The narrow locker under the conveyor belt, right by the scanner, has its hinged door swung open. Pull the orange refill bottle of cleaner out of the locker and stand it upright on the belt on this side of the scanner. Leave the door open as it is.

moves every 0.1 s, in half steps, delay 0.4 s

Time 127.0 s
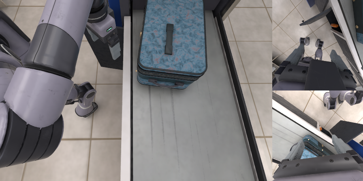C572 R477594317500600500428500569094e461551247 L434584386500600500572500431094e372549418

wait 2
R500506506504502501500
R499514513507504504500
R498524520513508507500
R496530527516510510500
R496538535521514512500e506524494
R494544544526518517500e506530491
R490548551531522519500e506538491
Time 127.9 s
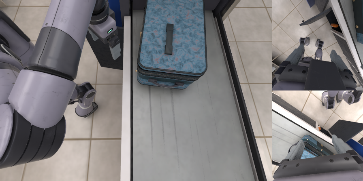C572 R477595318499600503429498570094e461552247 L433584386500600500572500431094e372549418

R485550558533526523500e508550491
R484550565536530526500e508558491
R483550570537534530500e507564490
R481546571542538535500e501564490
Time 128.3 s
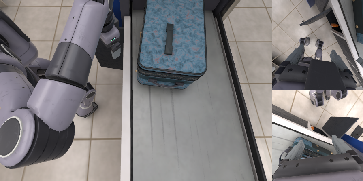C572 R476602325491598517437481575094e463557246 L433584386500600500572500431094e372549418

R480542572542542540500
R480534575542546543500e496576493
R481530574542548549500e493582493
R483524570543550550500e486584492
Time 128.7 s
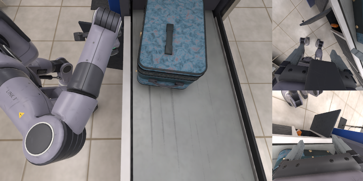C572 R472614340478585547464448578094e464568245 L434584386500600500572500431094e372549418

R487520562542552554500e481580493
R492516554541552559500e479576496
R497512544539552560500e473576499
R501512534538554562500
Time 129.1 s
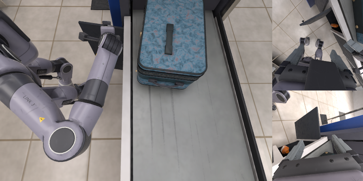C572 R468621355475559577510422562094e464582243 L433584386500600500572500431094e372548418

R502514524536552563500
R506516514535552562500
R507520504532550562500e462562505
R507522496529548559500e463554506
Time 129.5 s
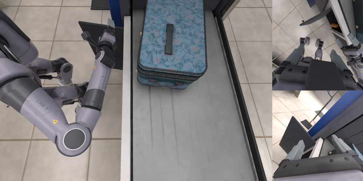C572 R467625365491526596560425526094e460599242 L434584386500600500572500431094e372549418

R503526489528546555500e461552506
R503528483525544552500e459550508
R501530479525542549500e461546509
R498530476522538546500e461540509
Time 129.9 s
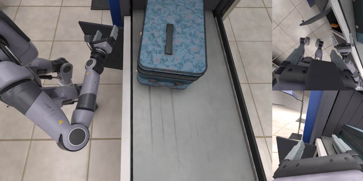C572 R468628368521505598590459483094e452613243 L433584386500600500572500431094e372549418

R494530475519536541500e463534509
R491528475515532537500e466528509
R490526479513526529500e472524509
R491522480510522524500e476520507
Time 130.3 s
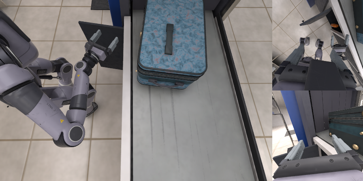C572 R468634364549501587587499451094e443624244 L434584386500600500572500431094e372549418

R491518483509518520500e480516506
R493512487505514515500e485512505
R496508493503508508500e490508504
R499504496501504504500e496504501
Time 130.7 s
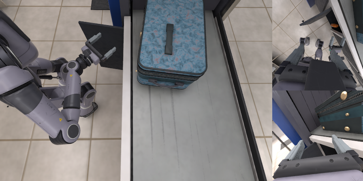C572 R466640359566506575572525435094e436630246 L433584386500600500572500431094e372549418

Re499500501
hold
hold
hold
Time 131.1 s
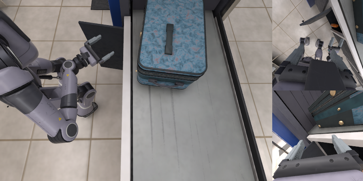C572 R465642357571510569563534430094e433632247 L433584386500600500572500431094e372549418

R500502500 L500504500
R500510500e500512500 L500510500e500510500
R500522500e500524500 L500522500e500522500
R500534500e501534501 L500532500e500534500
R500540500e500540500 L500540500e500540500
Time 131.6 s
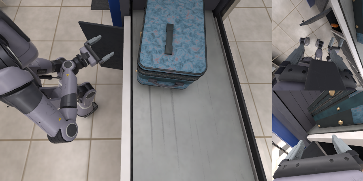C572 R465643356571511569563534430094e433632247 L434584386500600500572500431094e372549418

R500550500e499546501 L500550500e500546503
R501556501e497548500 L500556500e500550503
R500550500e499546501 L500550500e500548503
R500546500e500544500 L500546500e501546501
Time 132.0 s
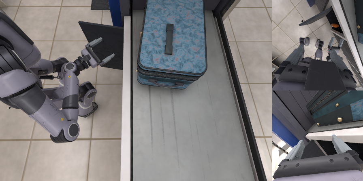C572 R465648356571511569563534430094e433636247 L433590386500600500572500431094e372553418

R500542500e500542500 L500542500e500542500
R500544500e500542500 L500544500e500542500
R500540500e500542500 L500540500e500542500
R500542500e500542500 L500542500e500542500
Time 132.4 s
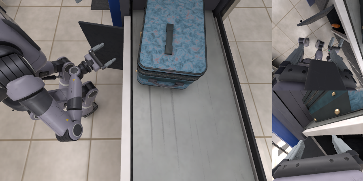C572 R465659357571510569563534430094e432646247 L433600386500600500572500431094e372563419

R500540500e500542500 L500540500e500542500
R500542500e500542500 L500542500e500542500
R500540500e500542500 L500540500e500542500
R500542500e500542500 L500542500e500542500
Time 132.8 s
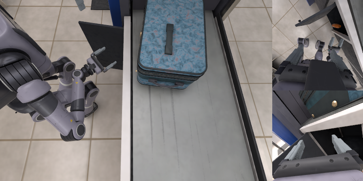C572 R465668357571510569563534430094e432655247 L433609386500600500572500431094e372572419

R500542500e500542500 L500542500e500542500
R500542500e500542500 L500542500e500542500
R500540500e500542500 L500540500e500540500
R500540500e500542500 L500540500e500540500
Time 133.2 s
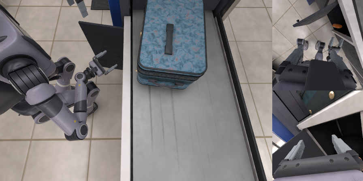C572 R465676357571510569563534430094e432664247 L433618386500600500572500431094e372581419

R500542500e500542500 L500542500e500542500
R500542500e500542500 L500542500e500542500
R500540500e501542501 L500540500e500542500
R500534500e503542500 L500534500e500538497
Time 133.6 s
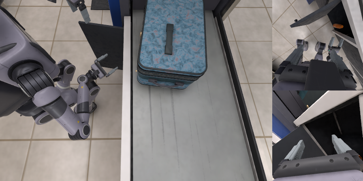C572 R465685357571510569563534430094e432672247 L433627386500600500572500431094e372589419

R500526500e506536500 L500526500e500532494
R500514500e503522500 L500514500e500518497
hold
hold
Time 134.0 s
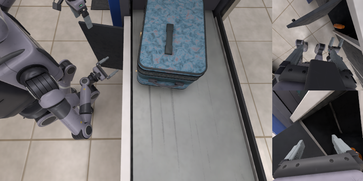C572 R465693357571511569563534430094e432681247 L433634386500600500572500431094e372598419

hold
hold
R500502500 L500502500
R500504500
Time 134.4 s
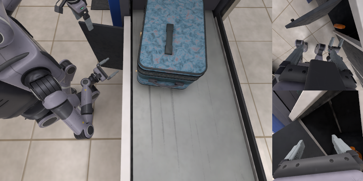C572 R465696357571510569563534430094e433686247 L433638386500600500572500431094e372602418

R503510500499502501500
R507520498496506504500
R513530498494508506500
R518540498492510509497
R524548498490514510500
R528556497487518513494
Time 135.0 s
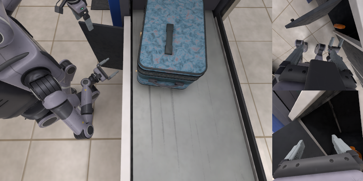C572 R465697357572511569562534430094e432686247 L433638386500600500572500431094e372602418

R531562497486518514500
R534566497486520517500
R535568495485522519500
R535568492482524519495
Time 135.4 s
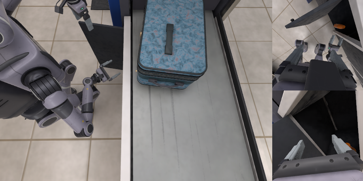C572 R469705356576519562555534423094e431689250 L433638386500600500572500431094e372602418

R537570491482524519500
R538568492482524519497
R538566492482524519500
R535562492482524519500
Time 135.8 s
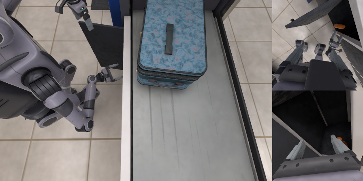C572 R476718356581533548539531413088e429694257 L433638386500600500572500431094e372602418

R535558489483524520500
R534552488485524519495
R534548488483522517500
R530544490485520516500
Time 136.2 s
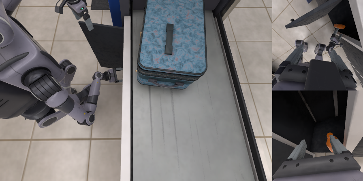C572 R484732354582549528519522405080e429699267 L433638386500600500572500431094e372602418

R527538490486518514500
R522532491489516512500
R518526493490514510500
R515518495493510507497
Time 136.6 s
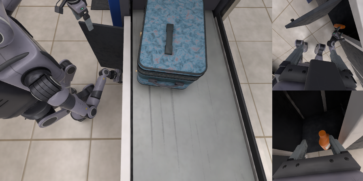C572 R491744352578562508501512401075e430702278 L433638386500600500572500431094e372602418

R510512498496506507500
R506508500
R501504499499502501500
hold
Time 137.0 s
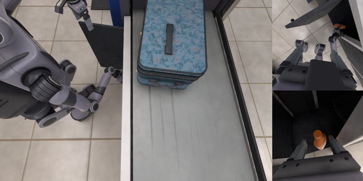C572 R496751350572569493488503401075e432702287 L434638386500600500572500431094e372602418

hold
hold
hold
hold
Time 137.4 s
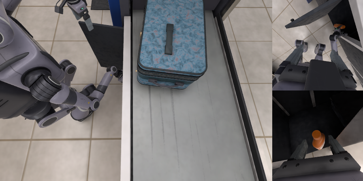C572 R497753350570571489485500401072e433702290 L434638386500600500572500431094e372602418

R504504499
R510508498
R516514498
R518518498
R523524497
R527526495
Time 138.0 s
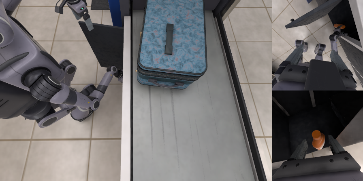C572 R498753349570571489485500401072e433702290 L433638386500600500572500431094e372602418

R528528497
R527528495
R525524497
R523520500
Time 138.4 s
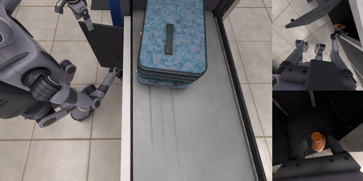C572 R502757349570571489484500401072e434701291 L433638386500600500572500431094e372602418

R517516500
R508510500
R503504500
hold
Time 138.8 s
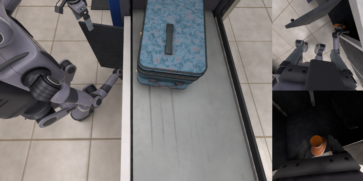C572 R508763348570571489484500401072e437700294 L434638386500600500572500431094e372602418

hold
R500500500500500500460
R501500499500500500460
R501500499500500500460
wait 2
R500500500500500500460
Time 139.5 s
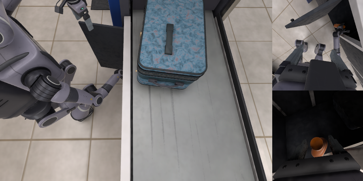C572 R510765348570571489485500401072e438699296 L434638386500600500572500431094e372602418

R499502499500500500490
R499502499500500500490
R499502499500500500490
hold
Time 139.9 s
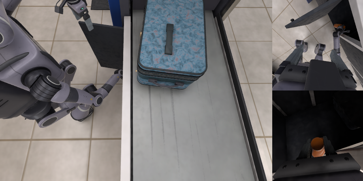C572 R510765348570571489485500401039e438699296 L433638386500600500572500431094e372602418

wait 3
R500498500
R500496500
R503490500
R503482500
R503476503
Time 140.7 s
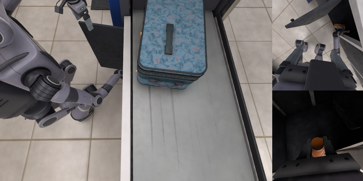C572 R510764348570570489485500401039e438699296 L433638386500600500572500431094e372602418

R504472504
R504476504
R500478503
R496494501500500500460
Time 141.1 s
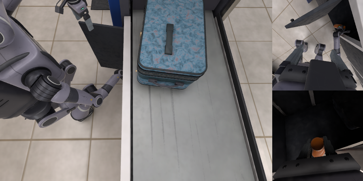C572 R510764348569571489485500401039e438699295 L434638386500600500572500431094e372602418

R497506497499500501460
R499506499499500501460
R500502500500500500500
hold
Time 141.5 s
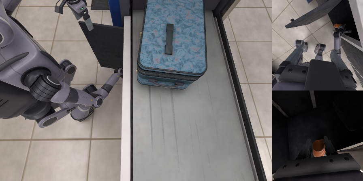C572 R510759349570570490485501401042e439699294 L433638386500600500572500431094e372602418

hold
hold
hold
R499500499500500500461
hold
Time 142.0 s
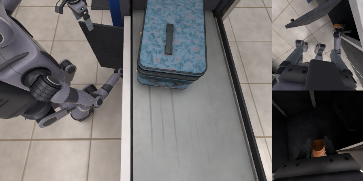C572 R510760348570571489485500401042e439699294 L434638386500600500572500431094e372602418

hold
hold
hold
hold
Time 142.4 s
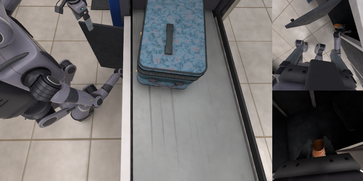C572 R510760348570571489485500401039e439699294 L434638386500600500572500431094e372602418

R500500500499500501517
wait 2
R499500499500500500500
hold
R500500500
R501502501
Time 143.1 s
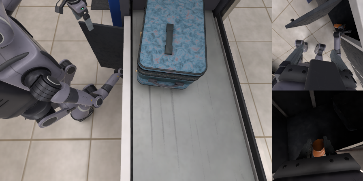C572 R510760348570571489485500401039e439699294 L434638386500600500572500431094e372602418

R501506501
R499512501
R499518499
R499520499
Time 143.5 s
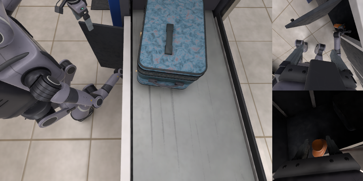C572 R510760348570571489485500401056e438699294 L434638386500600500572500431094e372602418

R500518497
R500512500
R500506500
hold
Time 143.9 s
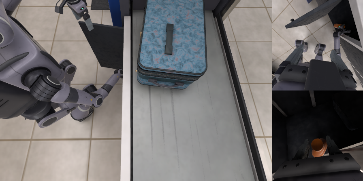C572 R510763348570571489485500401056e438699295 L433638386500600500572500431094e372602418

hold
R500500500500500500464
hold
hold
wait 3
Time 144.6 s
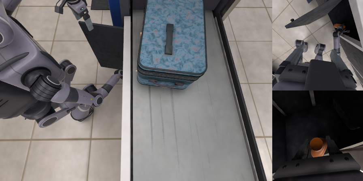C572 R510765348570571489485500401056e438699296 L434638386500600500572500431094e372602418

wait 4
R501498499
R501494499
R501490499
R500486500
R501480501
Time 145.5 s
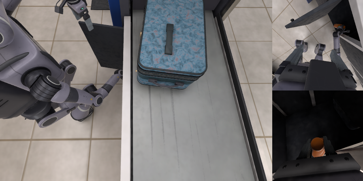C572 R510765348570571489485500401039e438699296 L433638386500600500572500431094e372602418

R501476504
R501480504
R499480504
hold
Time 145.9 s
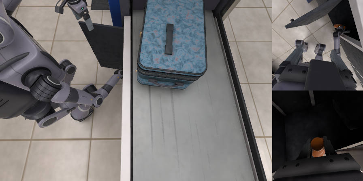C572 R510764347569571489485499401039e438699295 L434638386500600500572500431094e372602418

hold
hold
hold
hold
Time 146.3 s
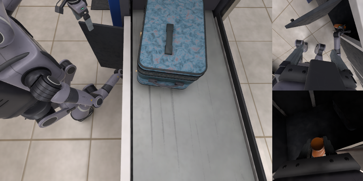C572 R510761348570571489485500401039e438699294 L434638386500600500572500431094e372602418

hold
hold
R500492503
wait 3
R496494501
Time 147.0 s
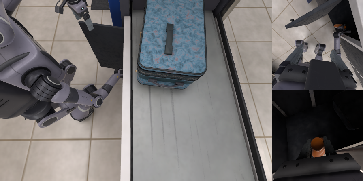C572 R510761348570571489485500401039e439699294 L434638386500600500572500431094e372602418

R492494503
R483492506
R478490509
R469486512
R463482515
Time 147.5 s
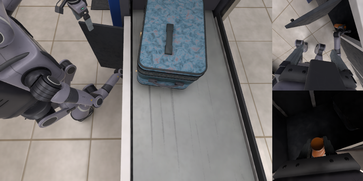C572 R510761348570571489485500401039e439699294 L434638386500600500572500431094e372602418

R458480515500498500500
R456478516500496500500
R456476516499494499500
R456476516500490497500
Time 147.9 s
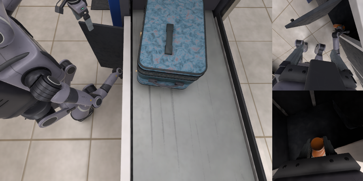C572 R506760350570571489485500401039e437700294 L434638386500600500572500431094e372602418

R458476515500484500500
R459472516500480500500
R462472516500474500500
R464472518501472499500
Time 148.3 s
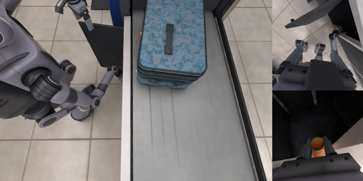C572 R497756353570571491487500401039e433702292 L434638386500600500572500431094e372602418

R465472516501470499500
R464470520500470500500
R466470518499470499500
R469470517500472497500
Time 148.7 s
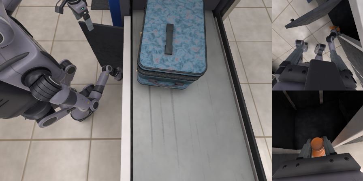C572 R488752356570571501502500400039e431702287 L434638386500600500572500431094e372602418

R469470515501472499500
R469468517500472500500
R469468517500470500500e508492477
R471466519501470499500
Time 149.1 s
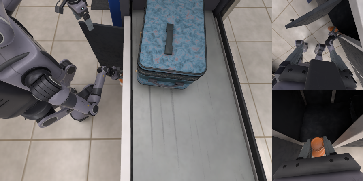C572 R481747360569571516523500403039e432701280 L434638386500600500572500431094e372602418

R472466515501470499500
R472468515500468500500
R478470512500470500500
R482470510501474499500
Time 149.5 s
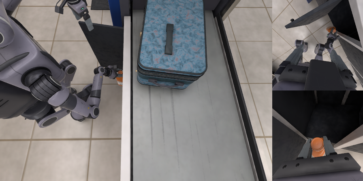C572 R475742363565571528540499408039e434699275 L434638386500600500572500431094e372602418

R485474507501480499500
R486480506500484500500
R490484504500488500500
R496488501500492500500
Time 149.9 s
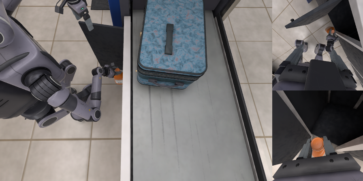C572 R469736366555571543562500421039e439696270 L434638386500600500572500431094e372602418

hold
hold
hold
hold
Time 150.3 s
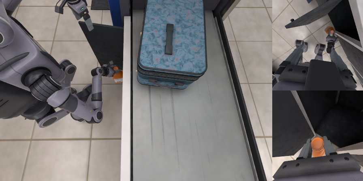C572 R467733368550571550571500430039e442693268 L434638386500600500572500431094e372602418

hold
hold
R499496499501500499500
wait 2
R499494499
hold
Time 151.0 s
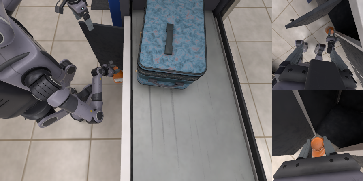C572 R467732368549571551572500431039e443693268 L434638386500600500572500431094e372602418

R499490499 L499496499
R499484499e499488499 L499490499e500490500
R499474499e499480499 L500480500e500480500
R500468500e499472499 L500474500e500472500
R499462499e501466499 L500468500e500468500
R499454499e501460499 L499460499e500462500
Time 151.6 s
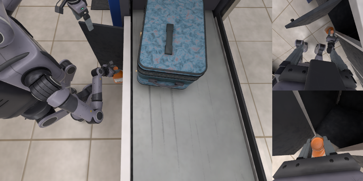C572 R466732368549571551572500431039e443693268 L434638386500600500572500431094e372602418

R500448500e503456500 L499452499e500458500
R500442500e503454500 L500448500e500452497
R500442500e503454500 L500448500e500452497
R499448499e501456499 L499454501e500456500
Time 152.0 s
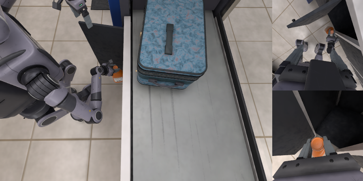C572 R466727368549571551572500431039e442688268 L434633386500600500572500431094e372597418

R499454499e501458499 L499458501e499458501
R499454499e500458500 L500458500e500458500
R499452499e500458500 L499456499e500458500
R500454500e499458499 L499460499e500460500
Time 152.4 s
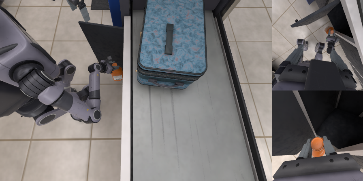C572 R466716368549571551572500431039e443679268 L434622386500600500572500431094e372587417

R499454499e500458500 L499458499e500458500
R499454499e501458499 L500458500e500458500
R499454499e501458499 L500458500e500460500
R500454500e500458500 L500462500e501460501
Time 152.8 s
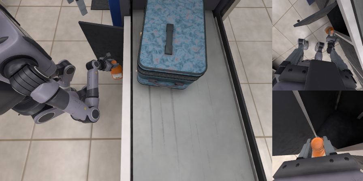C572 R466709368549571551572500431039e443670268 L434614386500600500572500431094e372578417

R500450500e500456500 L499458499e500458500
R499450499e500456500 L497456500e500456500
R499452499e500456497 L497456500e499458501
R499452499e501456499 L500456500e500456500
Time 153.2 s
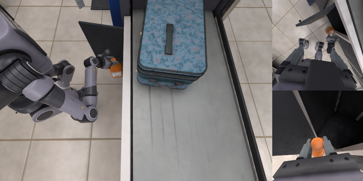C572 R466699368549571551572500431039e443661268 L434605386500600500572500431094e372570417

R499452499e500456500 L500456500e500458500
R499452499e500456500 L499458499e500458500
R499450499e500456500 L499456499e500458500
R499450499e500456500 L500456500e500456500
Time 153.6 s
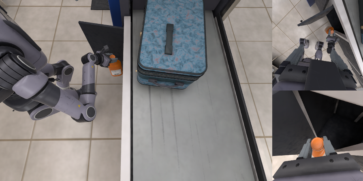C572 R466690368549571551572500431039e443652268 L434596386500600500572500431094e372561418

R499450499e500456500 L500454500e500456500
R499452499e500456500 L497458500e499458501
R499452501e500456500 L499456499e500458500
R499450501e500456500 L500456500e500456500
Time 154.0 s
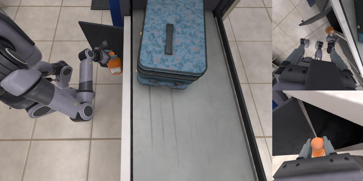C572 R466681368549571551572500431039e443643268 L434587386500600500572500431094e372552417

R499450499e500456500 L500456500e500456500
R499452499e500456497 L497458500e499456501
R499452499e501456499 L497456500e500456500
R499452499e501456499 L499456499e500458500
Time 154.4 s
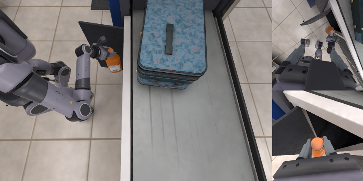C572 R466672368549571551572500431039e443634268 L434578386500600500572500431094e372543418

R499452499e501456499 L499458499e500458500
R499452499e500456500 L499458499e500458500
R499450499e500456500 L500456500e500456500
R499452499e500456500 L500456500e500456500
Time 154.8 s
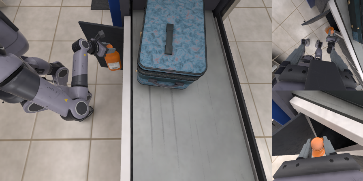C572 R466663368549571551572500431039e443625268 L434569386500600500572500431094e372534418

R499454499e499456499 L499458499e500458500
R499460499e497458500 L497464500e500460503
R497464500e497462500 L499472501e500466506
R497472500e499472499 L499478501e500476503
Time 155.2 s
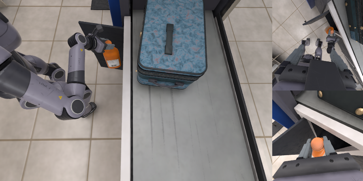C572 R466654368549571551572500431039e443616268 L434560386500600500572500431094e372525417

R497480500e500486500 L499486499e500486500
Re500496500
R499492499
hold
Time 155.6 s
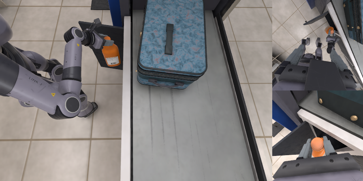C572 R466647368549571551572500431039e442607268 L434552386500600500572500431094e372517418

hold
R500490500
R500486500
R499480501
R499474501
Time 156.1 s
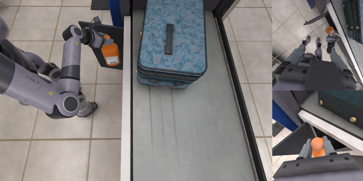C572 R466645368549571551572500431039e442606268 L434551386500600500572500431094e372515418

R499468501
R499462501500498500500
R496454501
R499448501
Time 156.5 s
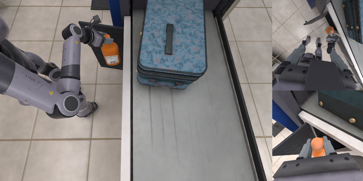C572 R466643368549571551572500431039e443606268 L434551386500600500572500431094e372515418

R499444501
R497440503501498499500
R496436501
R497434500
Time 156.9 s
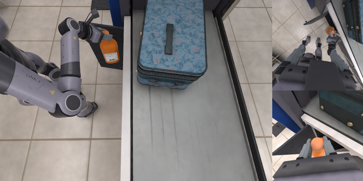C572 R466636368548571551573500432039e445604269 L434551386500600500572500431094e372515418

R499430501e513496521
R500428503
R499426501
R501428499
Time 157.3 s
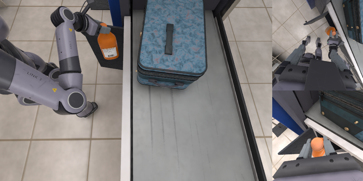C572 R466624369548571552574500432039e449603271 L434551386500600500572500431094e372515418

R504430490501508499500
R511432480501516499500
R521436467500528500500e512500534
R529442456500536500500
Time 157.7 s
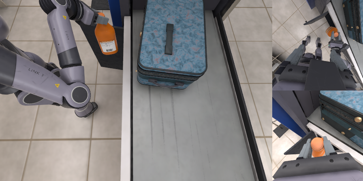C572 R466611369548571552574500432039e452601275 L434551386500600500572500431094e372515418

R530456451501540499500
R530470451501540499500
R527486451501538499500e542456482
R527494446500536500500e577408455
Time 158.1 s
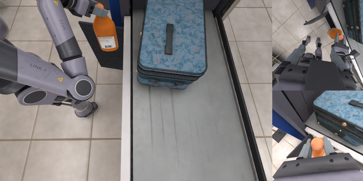C572 R469598364554571545563500422039e456600282 L434551386500600500572500431094e372515418

R530500437499536499500e575394442
R530504432500536500500e551406447
R527504432500536500500e533420451
R527504432500536500500e522430457
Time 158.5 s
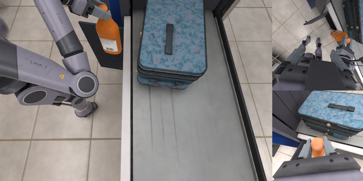C572 R475593354565570529540501408039e460597284 L434551386500600500572500431094e372515418

R524500432499536499500e518434462
R519498432500534500500e511436466
R513496432500534500500e509434467
R510494432500536500500e505440472
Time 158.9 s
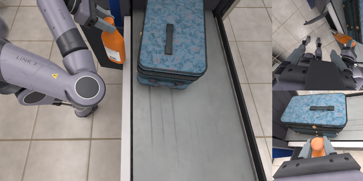C572 R482595341570571511515501401039e471577272 L434551386500600500572500431094e372515418

R510492432499536499500e501448470
R509490431500534500500e492456465
R509490431500530500500e487460456
R512490430500528500500
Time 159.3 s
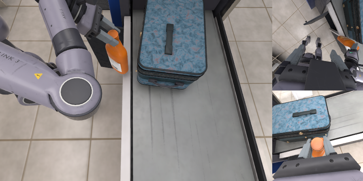C572 R486596327570571494490501400039e474563264 L434551386500600500572500431094e372515418

R517490430499526499500 L499498501
R521488429499524499500
R524488432499520499500
R527486434499516499500
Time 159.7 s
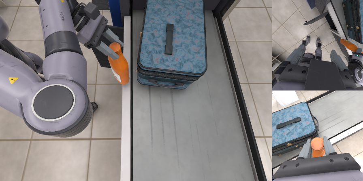C572 R488596314567571479470501405039e472553257 L434551386500600500572500431094e372515418

R531490439499512499500
R537492441500508497500
R544492445501506499500
R547492445500506500500
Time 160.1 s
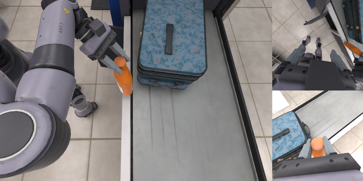C572 R493595299562571467454500411039e466547246 L434551386500600500572500431094e372515418

R550492445
R551494447499504499500
R553492448
R552492452
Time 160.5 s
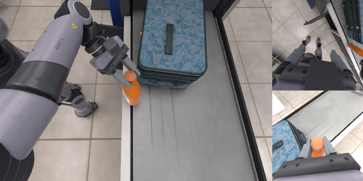C572 R503594285560571463447500415039e458541237 L434550386500600500572500431094e372515418

R550492457
R547494462e491498494
R543498467500496497500e493502496
R539500471500494497500
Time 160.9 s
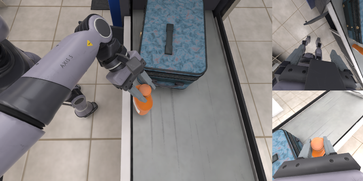C572 R514594274559571461445500416039e453536233 L434551386500600500572500431094e372515418

R535502475500494500500
R531504480500494500500
R527504484
R524500487500496497500
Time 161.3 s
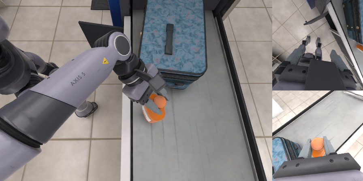C572 R523595267559571462446500416039e451535231 L434551386500600500572500431094e372515418

R518498490499496499500
R513498493500496500500
R507496496
R504494499
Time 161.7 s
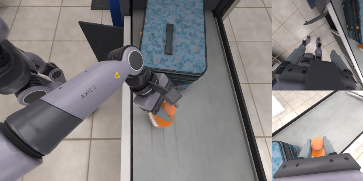C572 R531597261561571464449500414039e451535231 L434551386500600500572500431094e372515418

hold
R497492500499498499500
hold
hold
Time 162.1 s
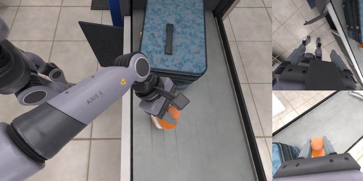C572 R534598260561571466451500413039e451535231 L434551386500600500572500431094e372515418

hold
hold
R497492503
hold
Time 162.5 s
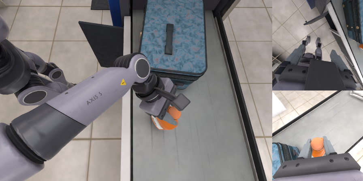C572 R535598259562571466452500412039e451535231 L434551386500600500572500431094e372515418

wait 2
R497496503
R497500503
R496506501
R497508500
R497510500
R497508500
R496506501
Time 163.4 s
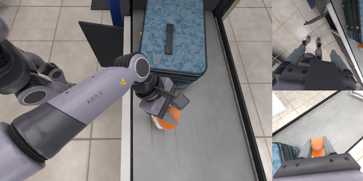C572 R534598260562571466452500412039e451535232 L434550386500600500572500431094e372515418

R497502500
R497502500
R497506500
R499508501
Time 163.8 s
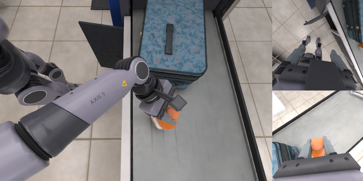C572 R534601260562571466452500412039e452536232 L434551386500600500572500431094e372515418

R499510501
hold
R499512499
hold
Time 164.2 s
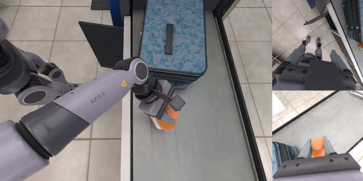C572 R534602260562570466452500412039e452536232 L433550386500600500572500431094e372515418

hold
R500506500
R500502500
R500500500
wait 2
R501504499501500501540
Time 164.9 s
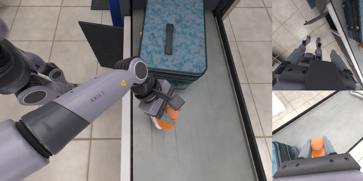C572 R534602260562570466452500412039e452536232 L433551386500600500572500431094e372515418

R501504499501500501540
R500504500500500500540
R500504500500500500540
R499504499501500501540
R500502500503500500518
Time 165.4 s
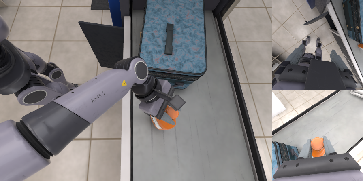C572 R534602260562570466452500412039e452536232 L433550386500600500572500431094e372515418

R500500500
hold
R500498500
R497492500
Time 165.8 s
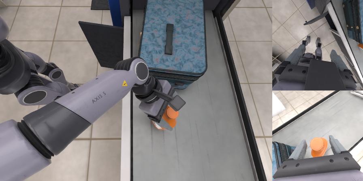C572 R534603260562571466452499412076e452536232 L434550386500600500572500431094e372515418

R493482504
R489472506
R486464509
R483460509
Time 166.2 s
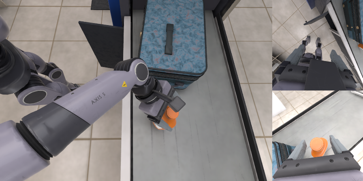C572 R534603260562571466452500412080e452536232 L434550386500600500572500431094e372515418

R480454512e486498492
R480450512e484498490
R480450512e487498493
R482452510e489498492
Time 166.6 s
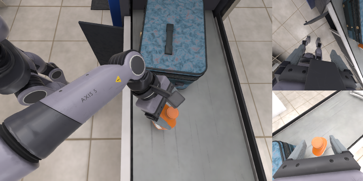C572 R532597261562571467452500412080e450534231 L434550386500600500572500431094e372515418

R485456510e493498496
R486460509
R489472506
R493480504
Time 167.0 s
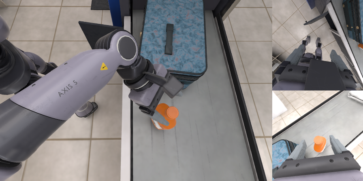C572 R528587263562571467452500412080e447534229 L434550386500600500572500431094e372515418

R496488501
hold
hold
hold
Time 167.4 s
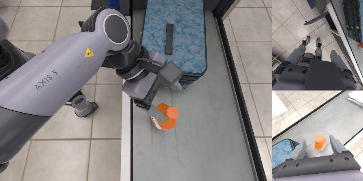C572 R525579265562571467452500412080e445533228 L433550386500600500572500431094e372515418

hold
hold
R501502501
hold
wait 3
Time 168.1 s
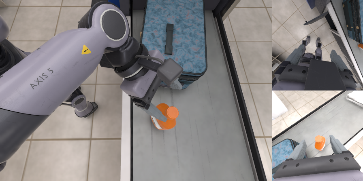C572 R525578265562571466452500412080e445533228 L434550386500600500572500431094e372515418

hold
hold
hold
hold
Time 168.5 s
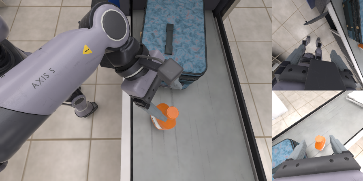C572 R525578265562571466452500412080e445533228 L434550386500600500572500431094e372515418

hold
hold
hold
hold
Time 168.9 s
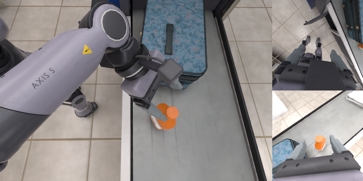C572 R525578265562571466452500412080e445533228 L434550386500600500572500431094e372515418

hold
hold
hold
hold
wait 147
done
